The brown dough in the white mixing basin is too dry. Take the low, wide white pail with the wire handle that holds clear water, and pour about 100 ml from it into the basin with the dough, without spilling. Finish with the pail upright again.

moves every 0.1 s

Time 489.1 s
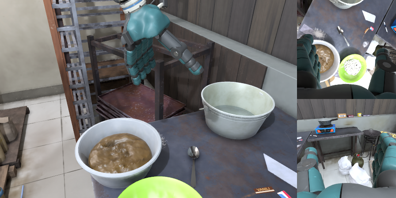C530 R469603203599507508508504400156t500404681i543593684m514593684r486593684l457593684e337571240 L512565396543590506572470438157t500597680i543407683m514407683r486407683l457407683e445486463

R499499500 L498498501t500499500i500501500m500501500r500501500l500501500
L498498501499499500500t500494500i500506500m500506500r500506500l500506500
L499499501498498501500t500488500i500512500m500512500r500512500l500512500
L503501501496496502500t500488500i500512500m500512500r500512500l500512500
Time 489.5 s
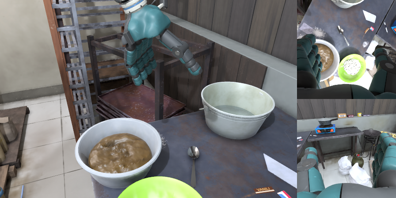C530 R469603203599507508508504400156t500404681i543593684m514593684r486593684l457593684e337571240 L512566396542591505573469439154t500592681i543412684m514412684r486412684l457412684e445485462

L508503500492493502500t500489500i500511500m500511500r500511500l500511500
L512504501489490503500t500490499i500511500m500511500r500511500l500511500
L516506503486488505500t500490500i500511500m500511500r500511500l500511500
L518507503483486505500t500490500i500511500m500511500r500511500l500511500
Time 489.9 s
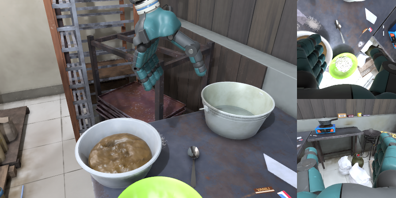C530 R469603203599507508508504400156t500404681i543593684m514593684r486593684l457593684e337571240 L519569396537593494584464459124t500578681i543428684m514428684r486428684l457428684e444486463

L518507504481484505500t500490500i500511500m500511500r500511500l500511500
L517506505480483505500t500490500i500511500m500511500r500511500l500511500
L516505506480482504500t500490500i500511500m500511500r500511500l500511500
L515505507480482504500t500490500i500511500m500511500r500511500l500511500
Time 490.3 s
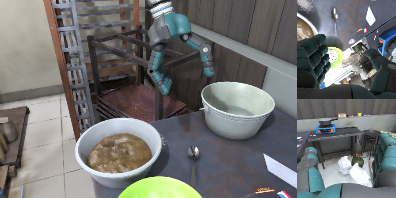C530 R469603203599507508508504400156t500404681i543593684m514593684r486593684l457593684e337571240 L527573398535590476592462494102t500568681i543441684m514441684r486441684l457441684e443484463

L514505507480483503500t500490500i500511500m500511500r500511500l500511500
L513505507480483502500t500490500i500511500m500511500r500511500l500511500
L512505508480482502500t500490500i500511500m500511500r500511500l500511500
L511504508480482502500t500490500i500505500m500505500r500505500l500505500
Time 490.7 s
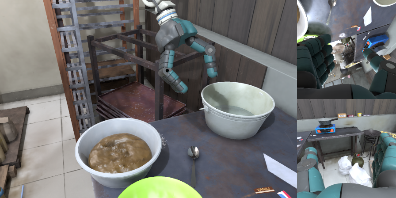C530 R469603203599507508508504400156t500404681i543593684m514593684r486593684l457593684e337571240 L534576402541582459590469530080t500558681i543453684m514453684r486453684l457453684e440487465

L510503508480482502500t500489500i500504500m500504500r500504500l500504500
L509503508481482501500t500500499i500501500m500501500r500501500l500501500
L509502508481481500500t500494499i500506499m500506499r500506499l500506499
L508502509481481500500t500498500i500501500m500501500r500501500l500501500
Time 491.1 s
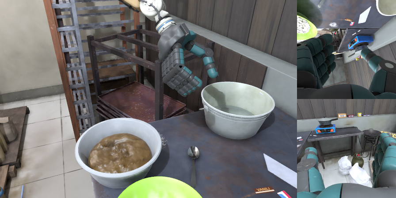C530 R469603203599507508508504400156t500404681i543593684m514593684r486593684l457593684e337571240 L539578405554568450578483561070t500552680i543457684m514457684r486457684l457457684e435495466

L507503509481481499500t500495500
L506504508481481498500t500497500i500500499m500500499r500500499l500500499
L505505508482480497500t500489498i500504499m500504499r500504499l500504499
L503505508483480496500t500497500i500499500m500499500r500499500l500499500
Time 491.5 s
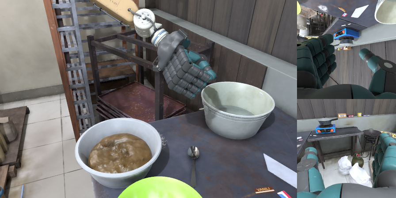C530 R469603203599507508508504400156t500404681i543593684m514593684r486593684l457593684e337571240 L542580408568554451559499581066t500549680i543457683m514457683r486457683l457457683e427507467

L502505507483480495500
L502504507483480494500i500498501m500498501r500498501l500498501
L502503507483480494500i500499500m500499500r500499500l500499500
L502503508483480495500
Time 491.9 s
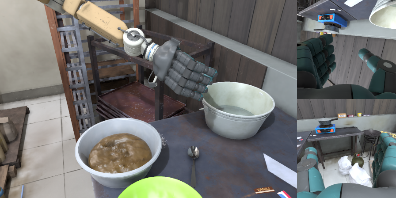C530 R469603203599507508508504400156t500404681i543593684m514593684r486593684l457593684e337571240 L544583412587534464530521593065t500547680i543456684m514456684r486456684l457456684e417523464

L502502508483479496500
L502501508483479497500
L502500509482480498500
L504500509482481499500
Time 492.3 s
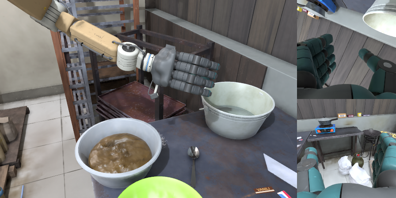C530 R469603203599507508508504400156t500404681i543593684m514593684r486593684l457593684e338571240 L546584417596523485503545589065t500547680i543456683m514456683r486456683l457456683e411538458

L506500508481481501500
L506500507481481502500
L506499506482481502500
L506500505482480503500
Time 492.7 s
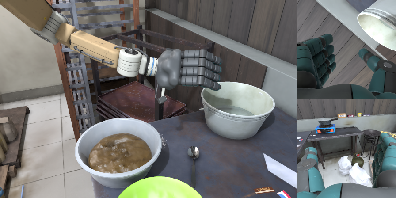C530 R469603203599507508508504400156t500404681i543593684m514593684r486593684l457593684e338571240 L549584420597523507478567571066t500547680i543456683m514456683r486456683l457456683e412547451

L507500505482480504500
L508502504482481504500
L508504503482481505500
L507507503482481505500
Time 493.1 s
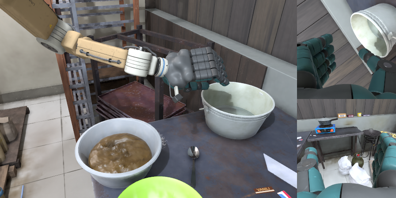C530 R469603203599507508508504400156t500404681i543593684m514593684r486593684l457593684e337571240 L553587423590534527458581540066t500547680i543456683m514456683r486456683l457456683e418554443

L507508503482481506500
L506510503482481506500
L506511501482481506500
L505512500483480507500
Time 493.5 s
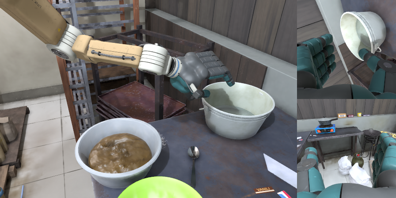C530 R469603203599507508508504400156t500404681i543593684m514593684r486593684l457593684e337571240 L556593424577550539445583502066t500547680i543456683m514456683r486456683l457456683e429557436

L505511500483481507500
L504510501484482507500
L503508502485482507500
R498498500 L502506501488485506500
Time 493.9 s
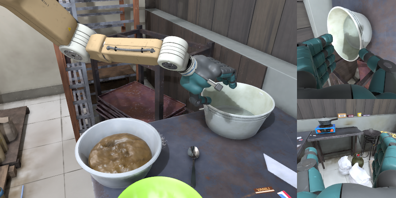C530 R469603203599507508508504400156t500404681i543593684m514593684r486593684l457593684e337571240 L558598425560567544442574467066t500547680i543456683m514456683r486456683l457456683e441556431

L501505500490488504500
L500503500493491503500
L500501500496495502500
L499499500498498501500
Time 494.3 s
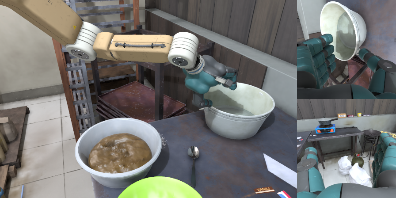C530 R469603203599507508508504400156t500404681i543593684m514593684r486593684l457593684e337571240 L558600425553573544444569454066t500547680i543456683m514456683r486456683l457456683e447555428

L499498500499499500500
L499498499
hold
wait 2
L498497500
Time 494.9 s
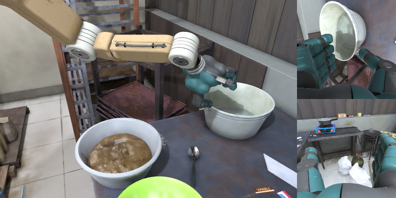C530 R469603203599507508508504400156t500404681i543593684m514593684r486593684l457593684e337571240 L558601425552573544444568453066t500547680i543456683m514456683r486456683l457456683e447555428

L497496500
L497496500
hold
hold
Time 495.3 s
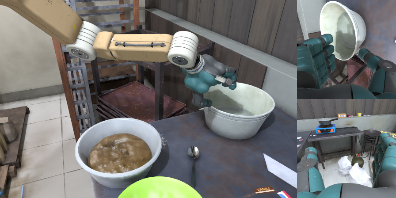C530 R469603203599507508508504400156t500404681i543593684m514593684r486593684l457593684e337571240 L558600425552573544444568453066t500547680i543456683m514456683r486456683l457456683e447554429

L501504500t500498500i500502500m500502500r500502500l500502500
L504512501500499500500i500501500m500501500r500501500l500501500
L507521502500498500500t500489499i500504500m500504500r500504500l500504500
L510528502500498500500t500499500i500501500m500501500r500501500l500501500
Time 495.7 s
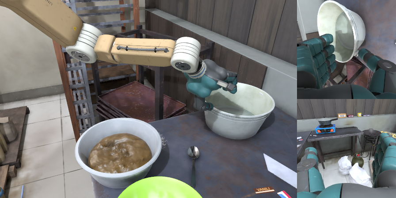C530 R469603203599507508508504400156t500404681i543593684m514593684r486593684l457593684e337571240 L560606426551573545445568452062t500545680i543457683m514457683r486457683l457457683e448556425

L510533503500498500500t500490498i500505499m500505499r500505499l500505499
L510534503t500501500i500502500m500502500r500502500l500502500
L508534504
L506531505
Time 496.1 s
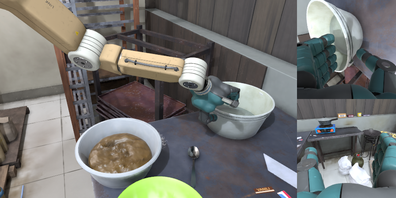C530 R469603203599507508508504400156t500404681i543593684m514593684r486593684l457593684e337571240 L564619427550574546445568451055t500540680i543460683m514460683r486460683l457460683e452559417

L505529505
L504526506
L503522505
L501517505
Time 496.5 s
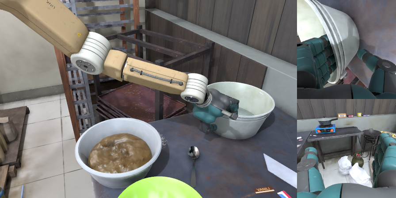C530 R469603203599507508508504400156t500404681i543593684m514593684r486593684l457593684e337571240 L567634430550574546445568451057t500542680i543460683m514460683r486460683l457460683e456559411

L501511504
L499508503
L499503501
hold
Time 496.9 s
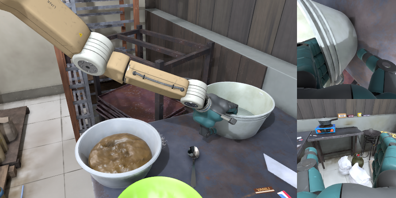C530 R469603203599507508508504400156t500404681i543593684m514593684r486593684l457593684e337571240 L568639432550573546445568451057t500543680i543460683m514460683r486460683l457460683e458558409

L499497500
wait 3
Lt500495500i500505500m500505500r500505500l500505500
hold
Li500505500m500505500r500505500l500505500
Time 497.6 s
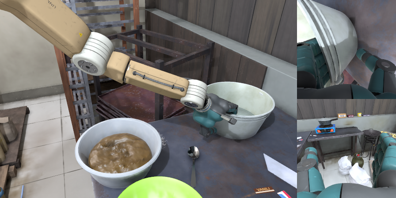C530 R469603203599507508508504400156t500404681i543593684m514593684r486593684l457593684e337571240 L568639432550573546445568451052t500540680i543463683m514463683r486463683l457463683e458558409

Lt500495500i500505500m500505500r500505500l500505500
Lt500495500i500505500m500505500r500505500l500505500
Lt500495500i500505500m500505500r500505500l500505500
Lt500495500i500505500m500505500r500505500l500505500
Lt500495500i500505500m500505500r500505500l500505500
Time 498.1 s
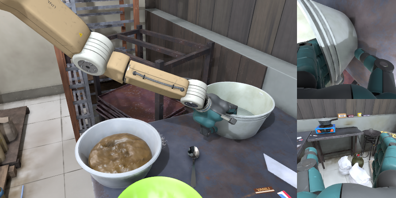C530 R469603203599507508508504400156t500404681i543593684m514593684r486593684l457593684e337571240 L568639432550573546445568451039t500535680i543470683m514470683r486470683l457470683e458558409

Lt500495500i500505500m500505500r500505500l500505500
Lt500495500i500505500m500505500r500505500l500505500
Lt500495500i500504500m500504500r500504500l500504500
Lt500495500i500504500m500504500r500504500l500504500
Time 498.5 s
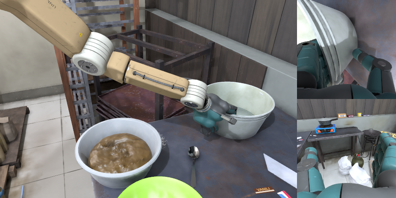C530 R469603203599507508508504400156t500404681i543593684m514593684r486593684l457593684e337571240 L568639432550573546445568451026t500528680i543477683m514477683r486477683l457477683e458558409

Lt500496500i500504500m500504500r500504500l500504500
Lt500496500i500504500m500504500r500504500l500504500
Lt500496500i500504500m500504500r500504500l500504500
Lt500496500i500504500m500504500r500504500l500504500
Lt500496500i500504500m500504500r500504500l500504500
Lt500496500i500499500m500504500r500504500l500504500
Lt500496500m500505500r500505500l500505500
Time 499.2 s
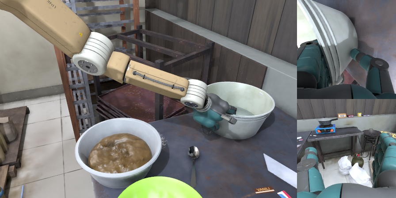C530 R469603203599507508508504400156t500404681i543593684m514593684r486593684l457593684e337571240 L568638432550573546445568451014t500522680i543483684m514483684r486483684l457483684e458558409

Lt500501500i500498500m500505500r500505500l500505500
hold
Lm500506500r500506500l500506500
hold
Lm500506500r500506500l500506500
Lm500507499r500507499l500507499
hold
Lm500507499r500507499l500507499
Lt500496499i500503499m500503499r500503499l500503499
Lt500485495i500507497m500508497r500508497l500508497
L497497499t500476489i500511495m500512495r500512495l500512495
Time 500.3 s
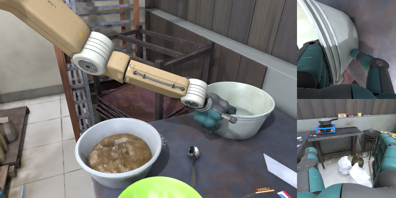C530 R469603203599507508508504400156t500404681i543593684m514593684r486593684l457593684e337571240 L568638432550573546446568450011t500523680i543487684m514487684r486487684l457487684e458558409

L497494498501501499500t500473487i500513494m500513494r500513494l500513494
L497488498502501498500t500474488
L498481498503501497500i500512495m500512495r500512495l500512495
L499476499504501497500
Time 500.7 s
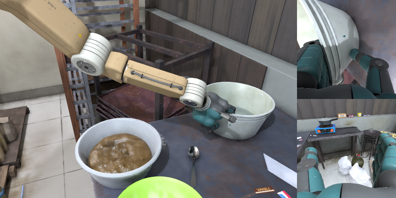C530 R469603203599507508508504400156t500404681i543593684m514593684r486593684l457593684e337571240 L567637431551573546446568450008t500522679i543488683m514488683r486488683l457488683e455559411

L500474499
L500470498504500496500
R498499499 L499472499
L499476500
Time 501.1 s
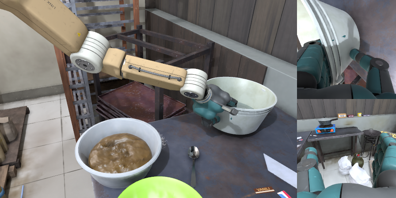C530 R469603203599507508508504400156t500404681i543593684m514593684r486593684l457593684e337570240 L567629431551573546446569451008t500522679i543488683m514488683r486488683l457488683e453559415

L500482500
L500486501
hold
hold
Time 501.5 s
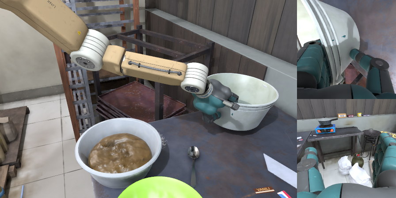C530 R469603203599507508508504400156t500404681i543593684m514593684r486593684l457593684e337570240 L567624431551573546446569451008t500522679i543488683m514488683r486488683l457488683e453558416

hold
L498494499504500494500
L498494499505500494500
L498494499505500494500
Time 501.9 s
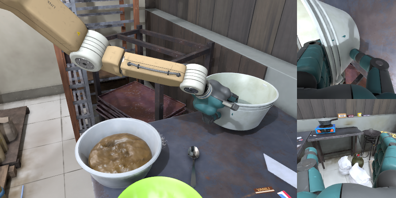C530 R469603203599507508508504400156t500404681i543593684m514593684r486593684l457593684e337570240 L567624431552572547447570452008t500522679i543488683m514488683r486488683l457488683e453559416

hold
hold
hold
L498494500504500496500
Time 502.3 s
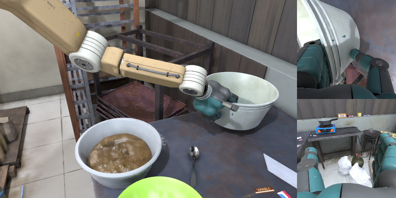C530 R469603203599507508508504400156t500404681i543593684m514593684r486593684l457593684e337570240 L567624431553571548448571453008t500522679i543488683m514488683r486488683l457488683e452559416

L497493500
L495493501503501496500
L491492502503503496500
L486489502503505496500
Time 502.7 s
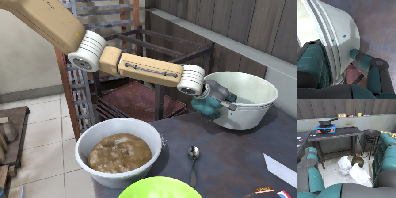C530 R469603203599507508508504400156t500404681i543593684m514593684r486593684l457593684e337570240 L566623431554570547447571454008t500522679i543488683m514488683r486488683l457488683e450559418

L481485503503507496500
L475484506503509496500
L469483509504511496500
L466482510503513496500
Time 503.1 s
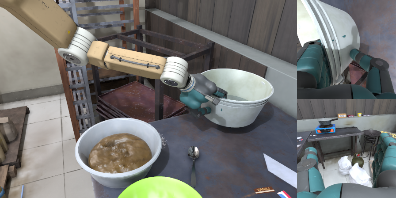C530 R469603203599507508508504400156t500404681i543593684m514593684r486593684l457593684e337570240 L556619433560570539441571462008t500522679i543488683m514488683r486488683l457488683e438558431

L464480508503514496500
L462480506503514496500
L461479505502514496500
L463479506502514496500
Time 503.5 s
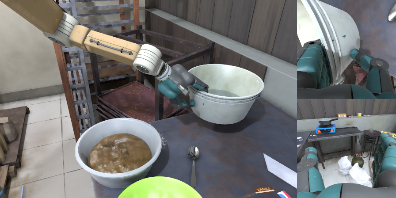C530 R469602203599507508508504400156t500404681i543593684m514593684r486593684l457593684e337570240 L540612435567570526435572475008t500522679i543488683m514488683r486488683l457488683e421547449

L465479506503514496500
L466480504502515496500
L467480502502515496500
L469480500503515496500
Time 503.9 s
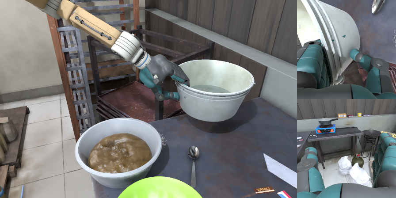C530 R469602203599507508508504400156t500404681i543593684m514593684r486593684l457593684e337570240 L526605436571570512431572491008t500522679i543488683m514488683r486488683l457488683e412525464

L472482500504515496500
L475484500504515496500
L478486500505514495500
L481487498505514494500
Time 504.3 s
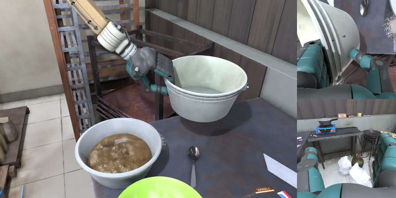C530 R469603203599507508508504400156t500404681i543593684m514593684r486593684l457593684e337571240 L516599435572569499431572511008t500522679i543488683m514488683r486488683l457488683e413502471

L484489497505514494500
L486491496506514494500
L489492496506513493500
L491492496505512492500
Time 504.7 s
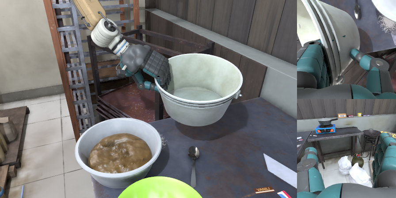C530 R469603203599507508508504400156t500404681i543593684m514593684r486593684l457593684e337571240 L510596433572568490437571532008t500522679i543488683m514488683r486488683l457488683e417489471

L492492495505512492500
L493492495505513492500
L494491496504513491500
L494492496503512491500
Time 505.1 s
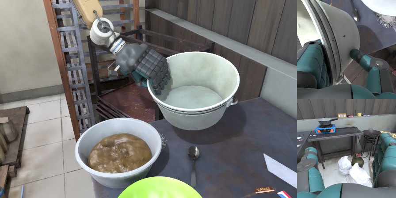C530 R469602203599507508508504400156t500404681i543593684m514593684r486593684l457593684e337571240 L508595431573566483447570548008t500522679i543488683m514489683r486489683l457488683e418484471

L493493496503511491500
L493493495503511491500
L493492495502511490500t500475489l500513494
L494493495502512490500
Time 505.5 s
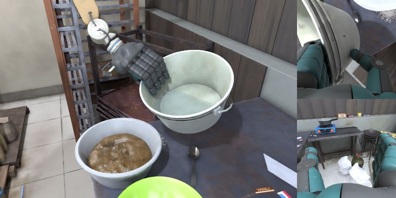C530 R469603203599507508508504400156t500404681i543593684m514593684r486593684l457593684e337571240 L505593430574562475464568564008t500522679i543488683m514489683r486489683l457488683e417483471

L493493496502511490500
L491493496501510491500
L490493495500510491500
L489495495500510490500
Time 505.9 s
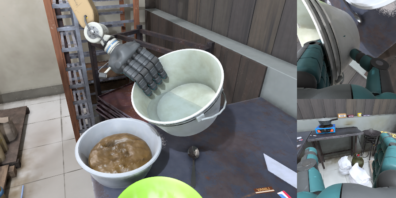C530 R469603203599507508508504400156t500404681i543593684m514593684r486593684l457593684e337571240 L503593429574559467480566573008t500522679i543489683m514489683r486489683l457488683e413485472

L487496496500510490500
L484496498499510491500
L482497498499509491500
L480500499499508491500
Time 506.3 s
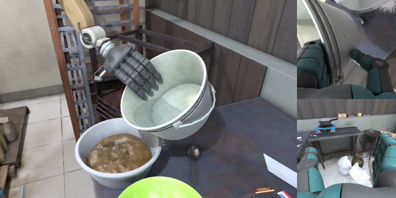C530 R469603203599507508508504400156t500404681i543593684m514593684r486593684l457593684e337571240 L497594428574553458500562579008t500522679i543489683m514489683r486489683l457488683e404491472

L479501500498507492500
L478501501497505493500
L478502500497504494500
L479502500497504494500
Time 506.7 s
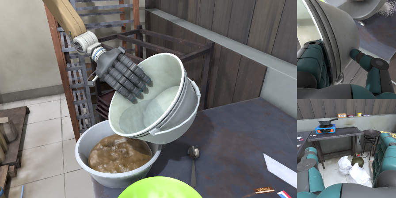C530 R469602203599507508508504400156t500404681i543593684m514593684r486593684l457593684e337571240 L488598428574548453512559580008t500522679i543489683m514489683r486489683l457488683e392499471

L482500500497504495500
L486498501
L490497501496501498500
L493497500496501498500
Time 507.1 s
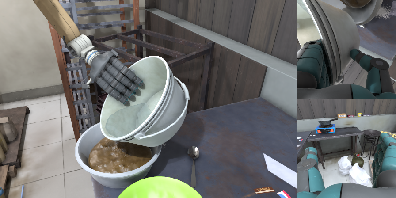C530 R469603203599507508508504400156t500404681i543593684m514593684r486593684l457593684e338571240 L482600428574546451518557580008t500522679i543489683m514489683r486489683l457488683e387501470

L495496500
hold
L498494500493500499500
L498494499491500499500
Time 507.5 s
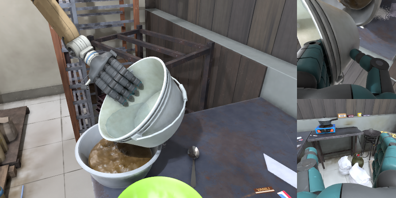C530 R469603203599507508508504400156t500404681i543593684m514593684r486593684l457593684e338571240 L481600428574545450519557580008t500522679i543489683m514489683r486489683l457488683e386502470

L498494499492500499500
L499494499493500500500t500476490
L499494499
hold
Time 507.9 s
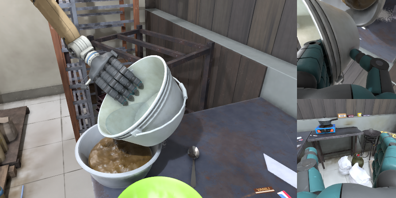C530 R469603203599507508508504400156t500404681i543593684m514593684r486593684l457593684e338571240 L481600428573544448518561577008t500522679i543489683m514489683r486489683l457488683e386503470

hold
hold
L498494499494499499500
hold
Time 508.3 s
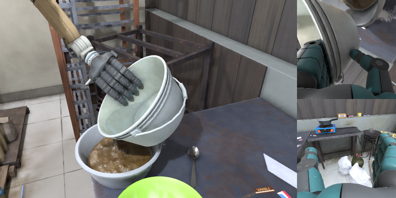C530 R469603203599507508508504400156t500404681i543593684m514593684r486593684l457593684e338571240 L481600428573544448518562577008t500522679i543489683m514489683r486489683l457488683e386503469

L499494499495500498500
hold
hold
hold
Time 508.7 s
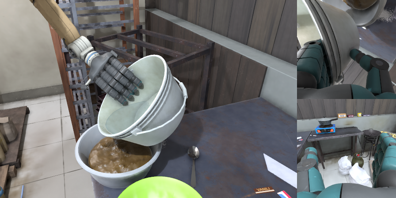C530 R469603203599507508508504400156t500404681i543593684m514593684r486593684l457593684e338571240 L481600428573543448518562577008t500522679i543489683m514489683r486489683l457488683e386504469

L498495500
hold
hold
hold
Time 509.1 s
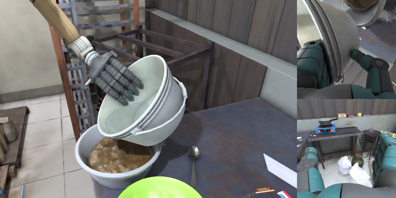C530 R469603203599507508508504400156t500404681i543593684m514593684r486593684l457593684e338571240 L481600428573543448518562577008t500522679i543489683m514489683r486489683l457488683e385504469

hold
hold
hold
hold
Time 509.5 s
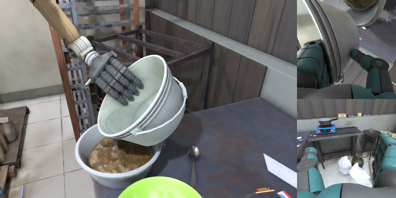C530 R469603203599507508508504400156t500404681i543593684m514593684r486593684l457593684e338571240 L481600428573543448518562577008t500522679i543489683m514489683r486489683l457488683e385504469

hold
hold
hold
hold
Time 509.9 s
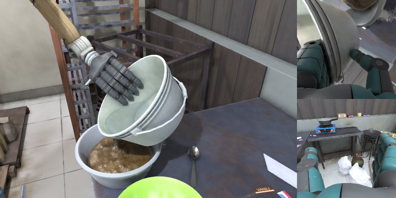C530 R469603203599507508508504400156t500404681i543593684m514593684r486593684l457593684e338571240 L481600428573543448518562577008t500522679i543489683m514489683r486489683l457488683e385504469

hold
hold
hold
hold
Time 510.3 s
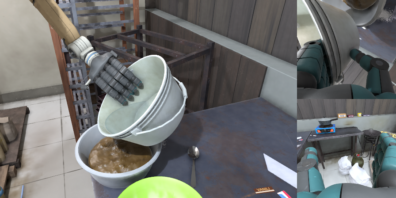C530 R469603203599507508508504400156t500404681i543593684m514593684r486593684l457593684e338571240 L481600428573543448518562577008t500522679i543489683m514489683r486489683l457488683e385504469

hold
Ll500514493
hold
hold
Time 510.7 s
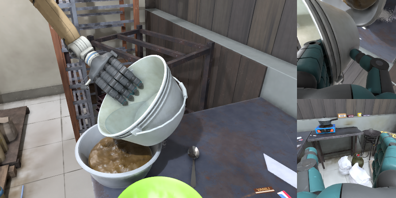C530 R469603203599507508508504400156t500404681i543593684m514593684r486593684l457593684e338571240 L481600428573543448518562577008t500522679i543489683m514489683r486489683l457489683e385504469

hold
hold
hold
hold
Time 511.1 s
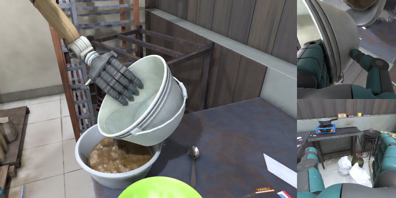C530 R469603203599507508508504400156t500404681i543593684m514593684r486593684l457593684e338571240 L481600428573543448518562577008t500522679i543489683m514489683r486489683l457489683e385504469

hold
hold
hold
hold
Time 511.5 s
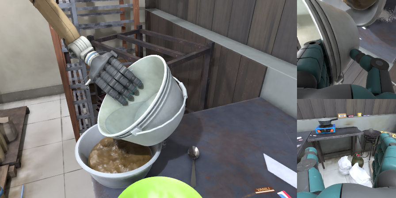C530 R469603203599507508508504400156t500404681i543593684m514593684r486593684l457593684e338571240 L481600428573543448518562577008t500522679i543489683m514489683r486489683l457489683e385504469

hold
hold
hold
L496494498496500496500
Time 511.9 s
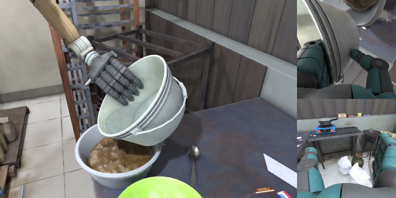C530 R469603203599507508508504400156t500404681i543593684m514593684r486593684l457593684e338571240 L481600428573543448518562577008t500522679i543489683m514489683r486489683l457489683e385504469

L493494498497500494500
L491495497497499493500
L491495497497499493500
L492495497496500493500
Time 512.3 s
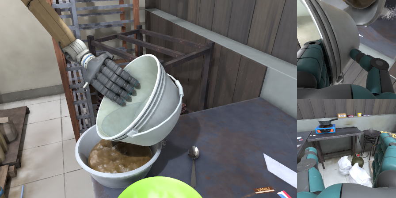C530 R469603203599507508508504400156t500404681i543593684m514593684r486593684l457593684e338571240 L479600427577539449522558578008t500522679i543489683m514489683r486489683l457489683e380507467

L494495498496501494500
L495495499496500496500
L496495499496500497500t500477491i500512495l500515493
L496496499496500497500
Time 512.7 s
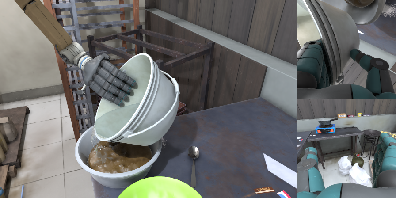C530 R469603203599507508508504400156t500404681i543593684m514593684r486593684l457593684e338571240 L477600427579535449526556579008t500522679i543489683m514489683r486489683l457489683e377509466

hold
hold
L498495499
hold
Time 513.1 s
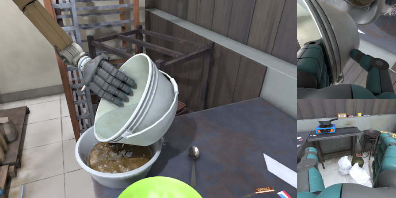C530 R469603203599507508508504400156t500404681i543593684m514593684r486593684l457593684e338571240 L476600427579535449526555579007t500522679i543489683m514489683r486489683l457489683e376510466

hold
hold
hold
hold
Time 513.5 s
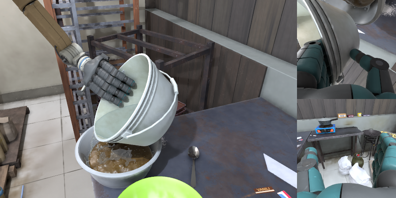C530 R469603203599507508508504400156t500404681i543593684m514593684r486593684l457593684e338571240 L476600427579535449526556579007t500522679i543489683m514489683r486489683l457489683e376510466

L499494499
hold
hold
hold
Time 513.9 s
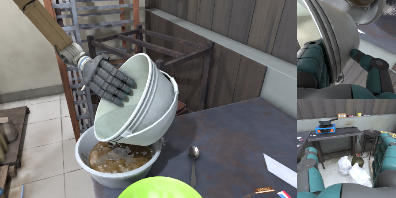C530 R469603203599507508508504400156t500404681i543593684m514593684r486593684l457593684e338571240 L476600427579535449526556579007t500522679i543489683m514489683r486489683l457489683e377510466

hold
hold
hold
hold
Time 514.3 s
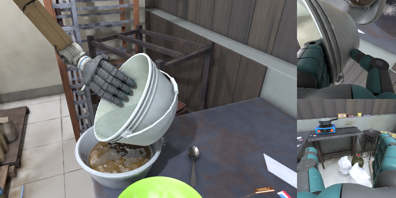C530 R469603203599507508508504400156t500404681i543593684m514593684r486593684l457593684e338571240 L476600427579535449526556579007t500522679i543489683m514489683r486489683l457489683e377510466

hold
hold
hold
hold
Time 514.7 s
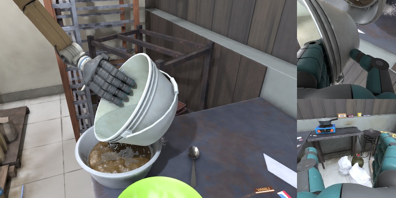C530 R469603203599507508508504400156t500404681i543593684m514593684r486593684l457593684e338571240 L476600427579535449526556579007t500522679i543489683m514489683r486489683l457489683e377510466

hold
hold
hold
hold
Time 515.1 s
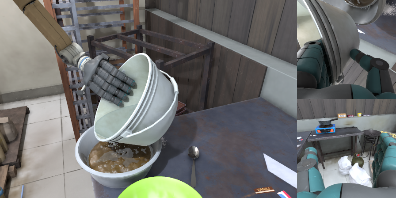C530 R469603203599507508508504400156t500404681i543593684m514593684r486593684l457593684e338571240 L476600427579535449526556579007t500522679i543489683m514489683r486489683l457489683e377510466

hold
hold
hold
hold
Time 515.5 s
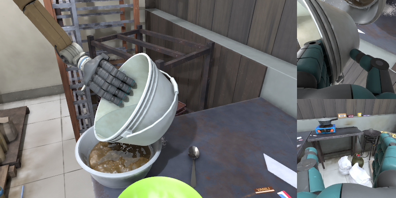C530 R469603203599507508508504400156t500404681i543593684m514593684r486593684l457593684e338571240 L476600427579535449526556579007t500522679i543489683m514489683r486489683l457489683e377510466

hold
hold
hold
hold
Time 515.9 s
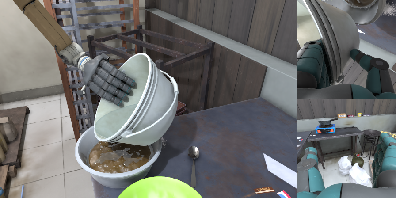C530 R469603203599507508508504400156t500404681i543593684m514593684r486593684l457593684e338571240 L476600427579535449526556579007t500522679i543489683m514489683r486489683l457489683e377510466

hold
hold
hold
hold
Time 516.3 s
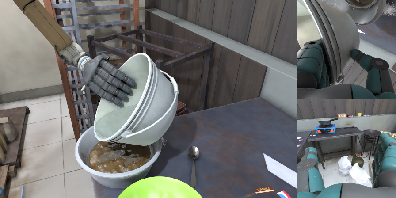C530 R469603203599507508508504400156t500404681i543593684m514593684r486593684l457593684e338571240 L476600427579535449526556579007t500522679i543489683m514489683r486489683l457489683e377510466

hold
hold
L502495500496500501500
L505495501495500504500
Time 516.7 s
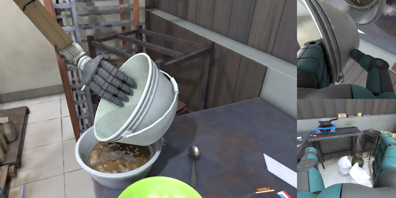C530 R469603203599507508508504400156t500404681i543593684m514593684r486593684l457593684e338571240 L477600427578536449526556579007t500522679i543489683m514489683r486489683l457489683e377509466

L507495501494500506500
L507495501494499506500
L505495501495499505500
L503495501495500504500
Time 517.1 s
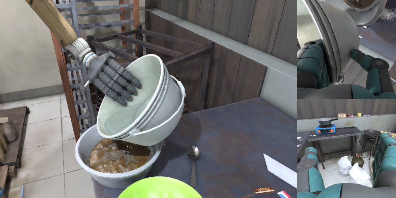C530 R469603203599507508508504400156t500404681i543593684m514593684r486593684l457593684e338571240 L480600428575542449519561577007t500522679i543489683m514489683r486489683l457489683e384504469

L501494500
L500495500
hold
hold
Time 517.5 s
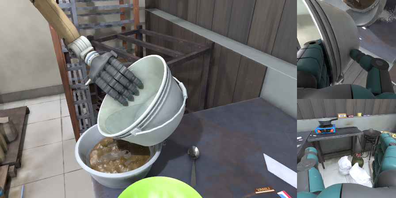C530 R469603203599507508508504400156t500404681i543593684m514593684r486593684l457593684e338571240 L481600428573543448518562577007t500522679i543489683m514489683r486489683l457489683e386503469

hold
Lt500478492l500516492
hold
hold
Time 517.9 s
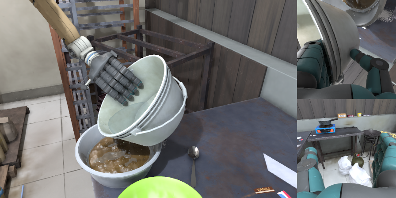C530 R469603203599507508508504400156t500404681i543593684m514593684r486593684l457593684e338571240 L481600428574543448518561577007t500522679i543489683m514489683r486489683l457489683e386504469

hold
hold
hold
hold
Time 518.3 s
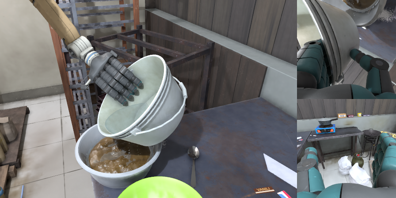C530 R469603203599507508508504400156t500404681i543593684m514593684r486593684l457593684e338571240 L481600428574543448518561577007t500522679i543489683m514489683r486489683l457489683e386504469

hold
hold
hold
hold
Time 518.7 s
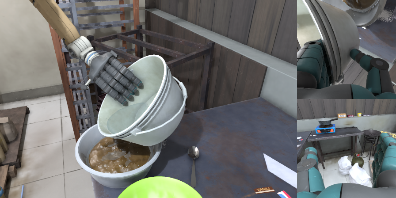C530 R469603203599507508508504400156t500404681i543593684m514593684r486593684l457593684e338571240 L481600428574543448518561577007t500522679i543489683m514489683r486489683l457489683e386504469

hold
hold
hold
hold
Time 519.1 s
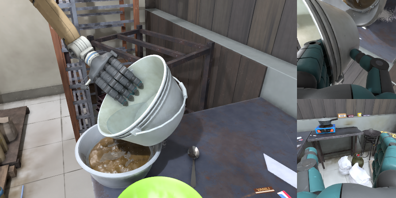C530 R469603203599507508508504400156t500404681i543593684m514593684r486593684l457593684e338571240 L481600428574543448518561577007t500522679i543489683m514489683r486489683l457489683e386504469

hold
hold
hold
hold
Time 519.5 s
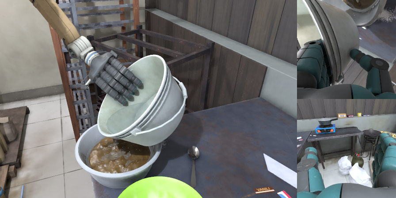C530 R469603203599507508508504400156t500404681i543593684m514593684r486593684l457593684e338571240 L481600428574543448518561577007t500522679i543489683m514489683r486489683l457489683e386504469

hold
hold
hold
hold
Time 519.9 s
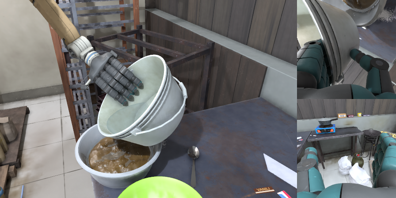C530 R469603203599507508508504400156t500404681i543593684m514593684r486593684l457593684e338571240 L481600428574543448518561577007t500522679i543489683m514489683r486489683l457489683e386504469

hold
hold
hold
hold
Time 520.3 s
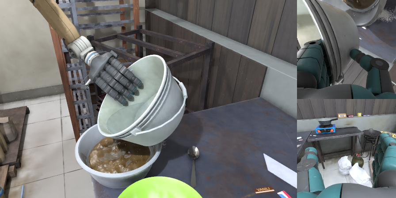C530 R469603203599507508508504400156t500404681i543593684m514593684r486593684l457593684e338571240 L481600428574543448518561577007t500522679i543489683m514489683r486489683l457489683e386504469

hold
hold
hold
hold
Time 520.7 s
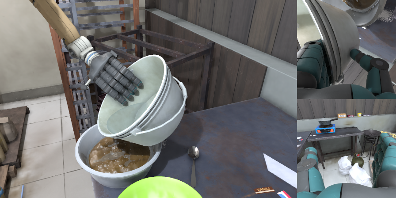C530 R469603203599507508508504400156t500404681i543593684m514593684r486593684l457593684e338571240 L481600428574543448518561577007t500522679i543489683m514489683r486489683l457489683e386504469

hold
hold
hold
hold
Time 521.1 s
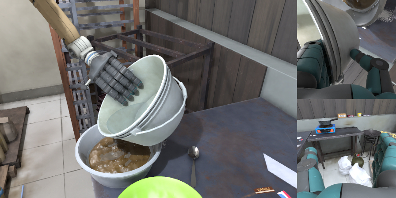C530 R469603203599507508508504400156t500404681i543593684m514593684r486593684l457593684e338571240 L481600428574543448518561577007t500522679i543489683m514489683r486489683l457489683e386504469

L501493499496499500500
L505492499495499500500
L510489497495498501500
L515487497495497502500
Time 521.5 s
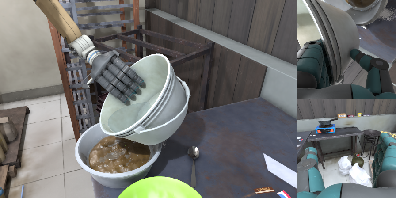C530 R469603203599507508508504400156t500404681i543593684m514593684r486593684l457593684e338571240 L484599428573545449515563576008t500522679i543489683m514489683r486489683l457489683e389502470

L521485496494495503500
L524485497494494504500
L523484496494493505500
L520485497494491506500
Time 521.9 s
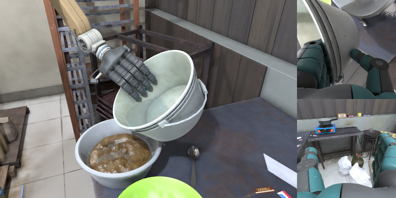C530 R469603203599507508508504400156t500404681i543593684m514593684r486593684l457593684e338571240 L493595427573548452506565575008t500522679i543489683m514489683r486489683l457489683e400494472

L516486497493490506500
L513489498493490505500
L511491499493490505500
L509493500492489505500
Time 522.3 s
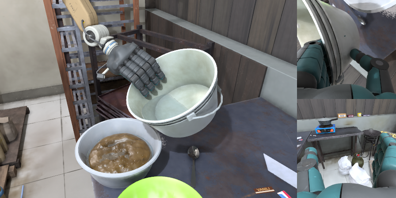C530 R469603203599507508508504400156t500404681i543593684m514593684r486593684l457593684e337571240 L501593427573556461485569571008t500522679i543489683m514489683r486489683l457489683e410487472

L508494501492489505500
L507495501492489504500
L506495501492488504500
L504496501492488504500
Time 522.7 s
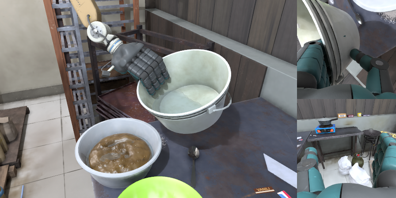C530 R469603203599507508508504400156t500404681i543593684m514593684r486593684l457593684e337571240 L505593429574560470466572561008t500522679i543489683m514489683r486489683l457489683e416484471

L504497501492488504500
L504498501491488503500
L504499501491487502500
L503500502491487502500
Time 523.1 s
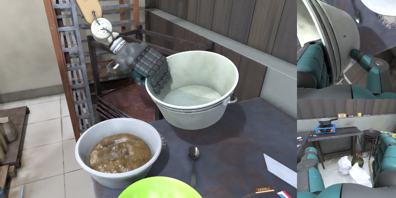C530 R469603203599507508508504400156t500404681i543593684m514593684r486593684l457593684e337571240 L508594431573565478449572547008t500522679i543489683m514489683r486489683l457489683e419483471

L503499501491487502500
L505499501492487501500
L506501501492487501500
L508502501492487500500
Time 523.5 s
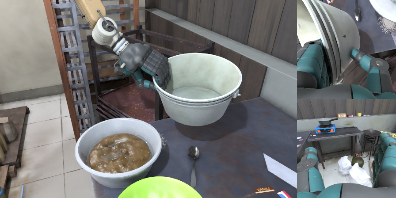C530 R469603203599507508508504400156t500404681i543593684m514593684r486593684l457593684e337571240 L510596433572569487436572528008t500522679i543489683m514489683r486489683l457489683e419486471

L510503502492486499500
L512503502492486499500
L514505503493486498500
L518507503494485497500
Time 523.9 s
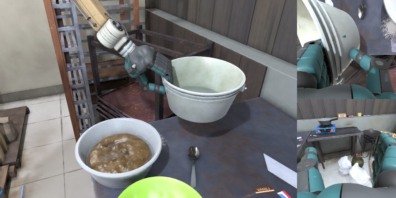C530 R469602203599507508508504400156t500404681i543593684m514593684r486593684l457593684e337570240 L516599435571571496430571507008t500522679i543489683m514489683r486489683l457489683e415499471

L521508501495484497500
L524507499497485497500
L528509497498485496500
L532510496499485496500
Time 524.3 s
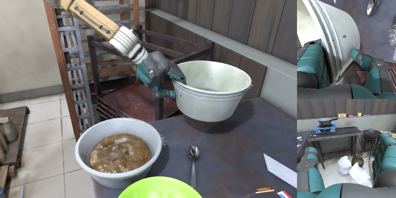C530 R469603203599507508508504400156t500404681i543593684m514593684r486593684l457593684e337570240 L526605436569572509429569486008t500522679i543489683m514489683r486489683l457489683e414522465

L534511495500485495500
L536510496501485495500
L536510495501485495500
L536510493502485495500
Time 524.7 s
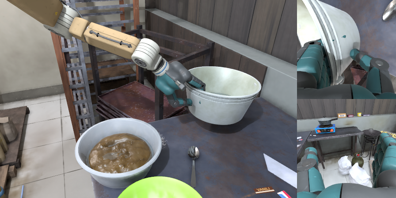C530 R469603203599507508508504400156t500404681i543593684m514593684r486593684l457593684e337571240 L542613435564574523433568470008t500522679i543489683m514489683r486489683l457489683e424545450

L535510493502485495500
L535509493502485495500
L535508493503485495500
L534506493504486495500l500517491
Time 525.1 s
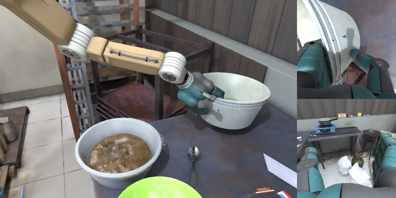C530 R469603203599507508508504400156t500404681i543593684m514593684r486593684l457593684e337570240 L557621432556575537440567455008t500522679i543489683m514489683r486489683l457489683e441557430

L528502495504489495500
L520499497503493494500
L510504500
L503511503504499495500
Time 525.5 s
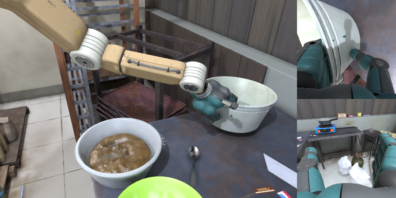C530 R469603203599507508508504400156t500404681i543593684m514593684r486593684l457593684e337570240 L567626430551575543446566448008t500522679i543489683m514489683r486489683l457489683e453558417

L500512503
L500509503
L501505502
L499504501
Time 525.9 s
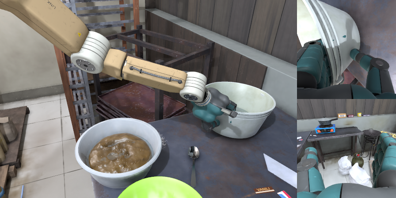C530 R469603203599507508508504400156t500404681i543593684m514593684r486593684l457593684e337570240 L567634430551574543446567449008t500522679i543489683m514489683r486489683l457489683e455559413

L498502501
L498502502502500497500
L498503502
L498503501501500499500
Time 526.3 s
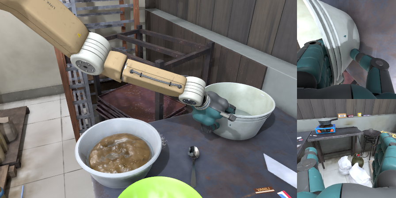C530 R469603203599507508508504400156t500404681i543593684m514593684r486593684l457593684e337570240 L567637431552573544447568449007t500522679i543490683m514490683r486490683l457490683e455559411

hold
hold
hold
L498495499496500499500
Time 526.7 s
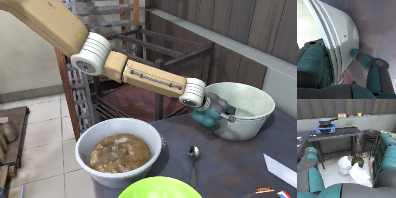C530 R469603203599507508508504400156t500404681i543593684m514593684r486593684l457593684e337571240 L567637431552573544447568449007t500522679i543490683m514490683r486490683l457490683e456559411

hold
hold
hold
hold
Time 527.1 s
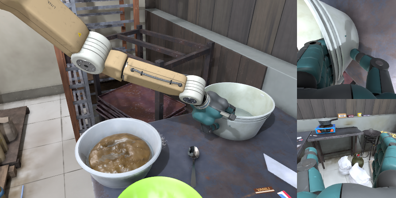C530 R469603203599507508508504400156t500404681i543593684m514593684r486593684l457593684e337571240 L567637431551575542446566447007t500522679i543490683m514490683r486490683l457490683e455559412

L499498499503500499500t500484494i500507497m500507497r500507497l500511494
Lt500495498i500502499m500502499r500502499l500503498
Lt500501500i500499500m500499500r500499500l500499500
L498498501t500501500i500499500m500499500r500499500l500499500
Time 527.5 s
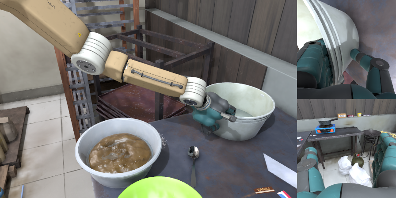C530 R469603203599507508508504400156t500404681i543593684m514593684r486593684l457593684e337571240 L568637431551574544446567449008t500523679i543489683m514489683r486489683l457489683e456559410

L498498501501500499500t500502500i500498500m500498500r500498500l500498500
Lt500502500i500498500m500498500r500498500l500498500
Lt500507500i500491500m500492500r500492500l500491500
Lt500514500i500484499m500484500r500484500l500483500
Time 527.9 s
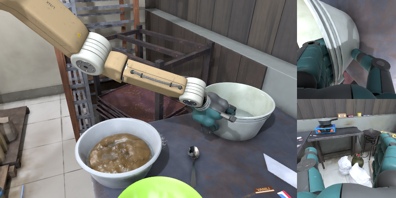C530 R469603202599507508508504400156t500404681i543593684m514593684r486593684l457593684e337571240 L568637431552573544447568449013t500526679i543487683m514487683r486487683l457487683e456559410

Lt500523500i500478500m500479500r500479500l500479500
Lt500518500i500482500m500482500r500482500l500482500
Lt500509500i500488500m500488500r500488500l500488500
Lt500501500
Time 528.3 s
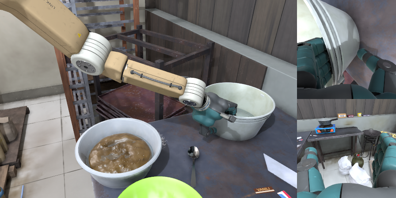C530 R469603203599507508508504400156t500404681i543593684m514593684r486593684l457593684e337571240 L567637431552573544447568449052t500543680i543466683m514466683r486466683l457466683e456559410

Lt500497501
hold
hold
Lt500499500
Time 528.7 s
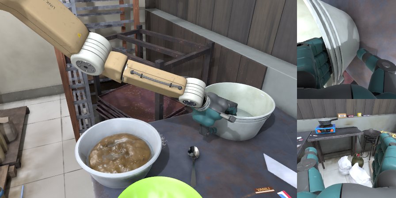C530 R469603203599507508508504400156t500404681i543593684m514593684r486593684l457593684e337571240 L567637431552573544447568449054t500542680i543462683m514462683r486462683l457462683e456559410

hold
hold
hold
hold
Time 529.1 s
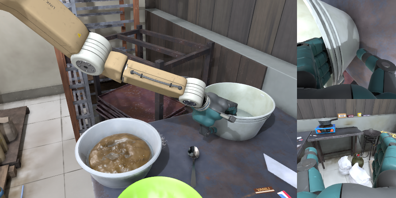C530 R469603203599507508508504400156t500404681i543593684m514593684r486593684l457593684e337571240 L567637431552573544447568449054t500541680i543462683m514462683r486462683l457462683e456559410

L497493499502500500500t500503500i500497500m500497500r500497500l500497500
L496486498504500499500t500509500i500491500m500491500r500491500l500491500
L494478495t500514500i500486500m500486500r500486500l500486500
L493470494501500500500t500518500i500483500m500483500r500483500l500483500
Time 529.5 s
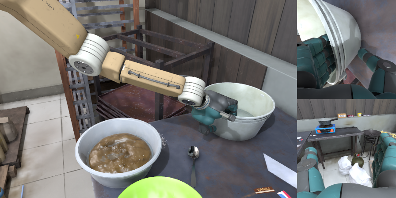C530 R469603203599507508508504400156t500404681i543593684m514593684r486593684l457593684e337571240 L566632430552571547447570452066t500546680i543455683m514455683r486455683l457455683e453560412

L492461493t500520500i500482500m500482500r500482500l500482500
L492454492t500517500i500486500m500486500r500486500l500486500
L488453491i500491500m500491500r500491500l500491500
L482456489
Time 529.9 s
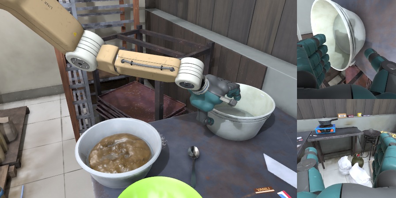C530 R469603203599507508508504400156t500404681i543593684m514593684r486593684l457593684e337571240 L563615426552571546447570452101t500564681i543437684m514437684r486437684l457437684e449559420

L477461485
L474465481
L473471479
L474477478
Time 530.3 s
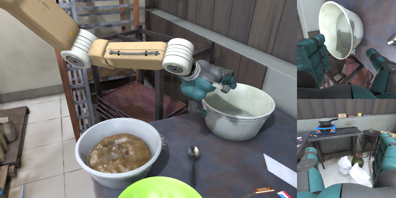C530 R469603203599507508508504400156t500404681i543593684m514593684r486593684l457593684e337571240 L554602419553571546447570452106t500567681i543436684m514436684r486436684l457436684e444560424

L477484482
L482488486
L490493492
L496497498
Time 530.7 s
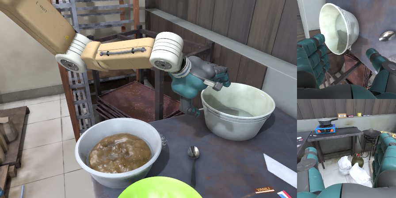C530 R469603202599507508508504400156t500404681i543593684m514593684r486593684l457593684e337571240 L545596411552571547447570452106t500567681i543436684m514436684r486436684l457436684e440562422

hold
hold
hold
hold
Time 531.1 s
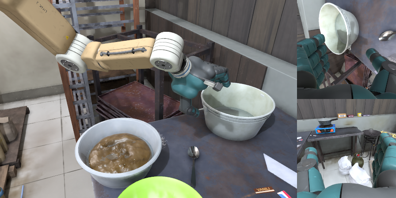C530 R469603203599507508508504400156t500404681i543593684m514593684r486593684l457593684e337571240 L545596411552572547447570452106t500567681i543436684m514436684r486436684l457436684e441562422

hold
L499499500
hold
hold
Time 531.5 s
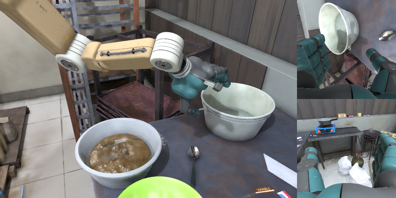C530 R469603203599507508508504400156t500404681i543593684m514593684r486593684l457593684e337571240 L545596411552572547447570452106t500567681i543436684m514436684r486436684l457436684e441562422

hold
hold
hold
hold
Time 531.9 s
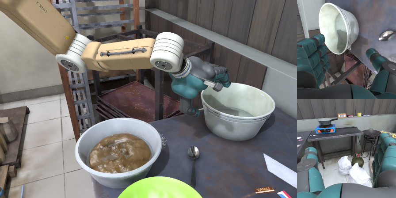C530 R469603203599507508508504400156t500404681i543593684m514593684r486593684l457593684e337571240 L545596411552572547447570452106t500567681i543436684m514436684r486436684l457436684e441562422

hold
hold
hold
hold
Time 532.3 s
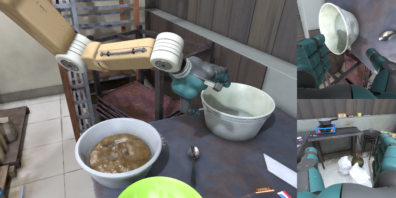C530 R469603203599507508508504400156t500404681i543593684m514593684r486593684l457593684e337571240 L545596411552572547447570452106t500567681i543436684m514436684r486436684l457436684e441562422

hold
hold
hold
hold
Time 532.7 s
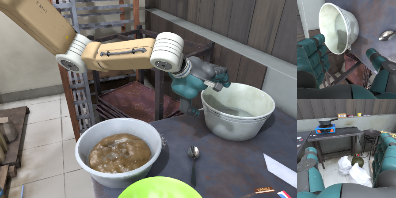C530 R469603203599507508508504400156t500404681i543593684m514593684r486593684l457593684e337571240 L545596411552572547447570452106t500567681i543436684m514436684r486436684l457436684e441562422

hold
hold
hold
hold
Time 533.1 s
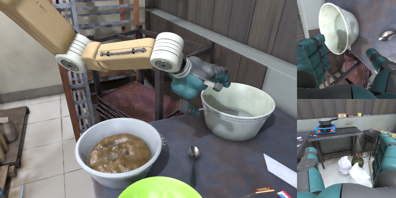C530 R469603203599507508508504400156t500404681i543593684m514593684r486593684l457593684e337571240 L545596411552572547447570452106t500567681i543436684m514436684r486436684l457436684e441562422

hold
hold
hold
hold
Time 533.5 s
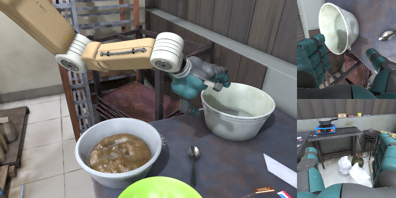C530 R469603203599507508508504400156t500404681i543593684m514593684r486593684l457593684e337571240 L545596411552572547447570452106t500567681i543436684m514436684r486436684l457436684e441562422

done
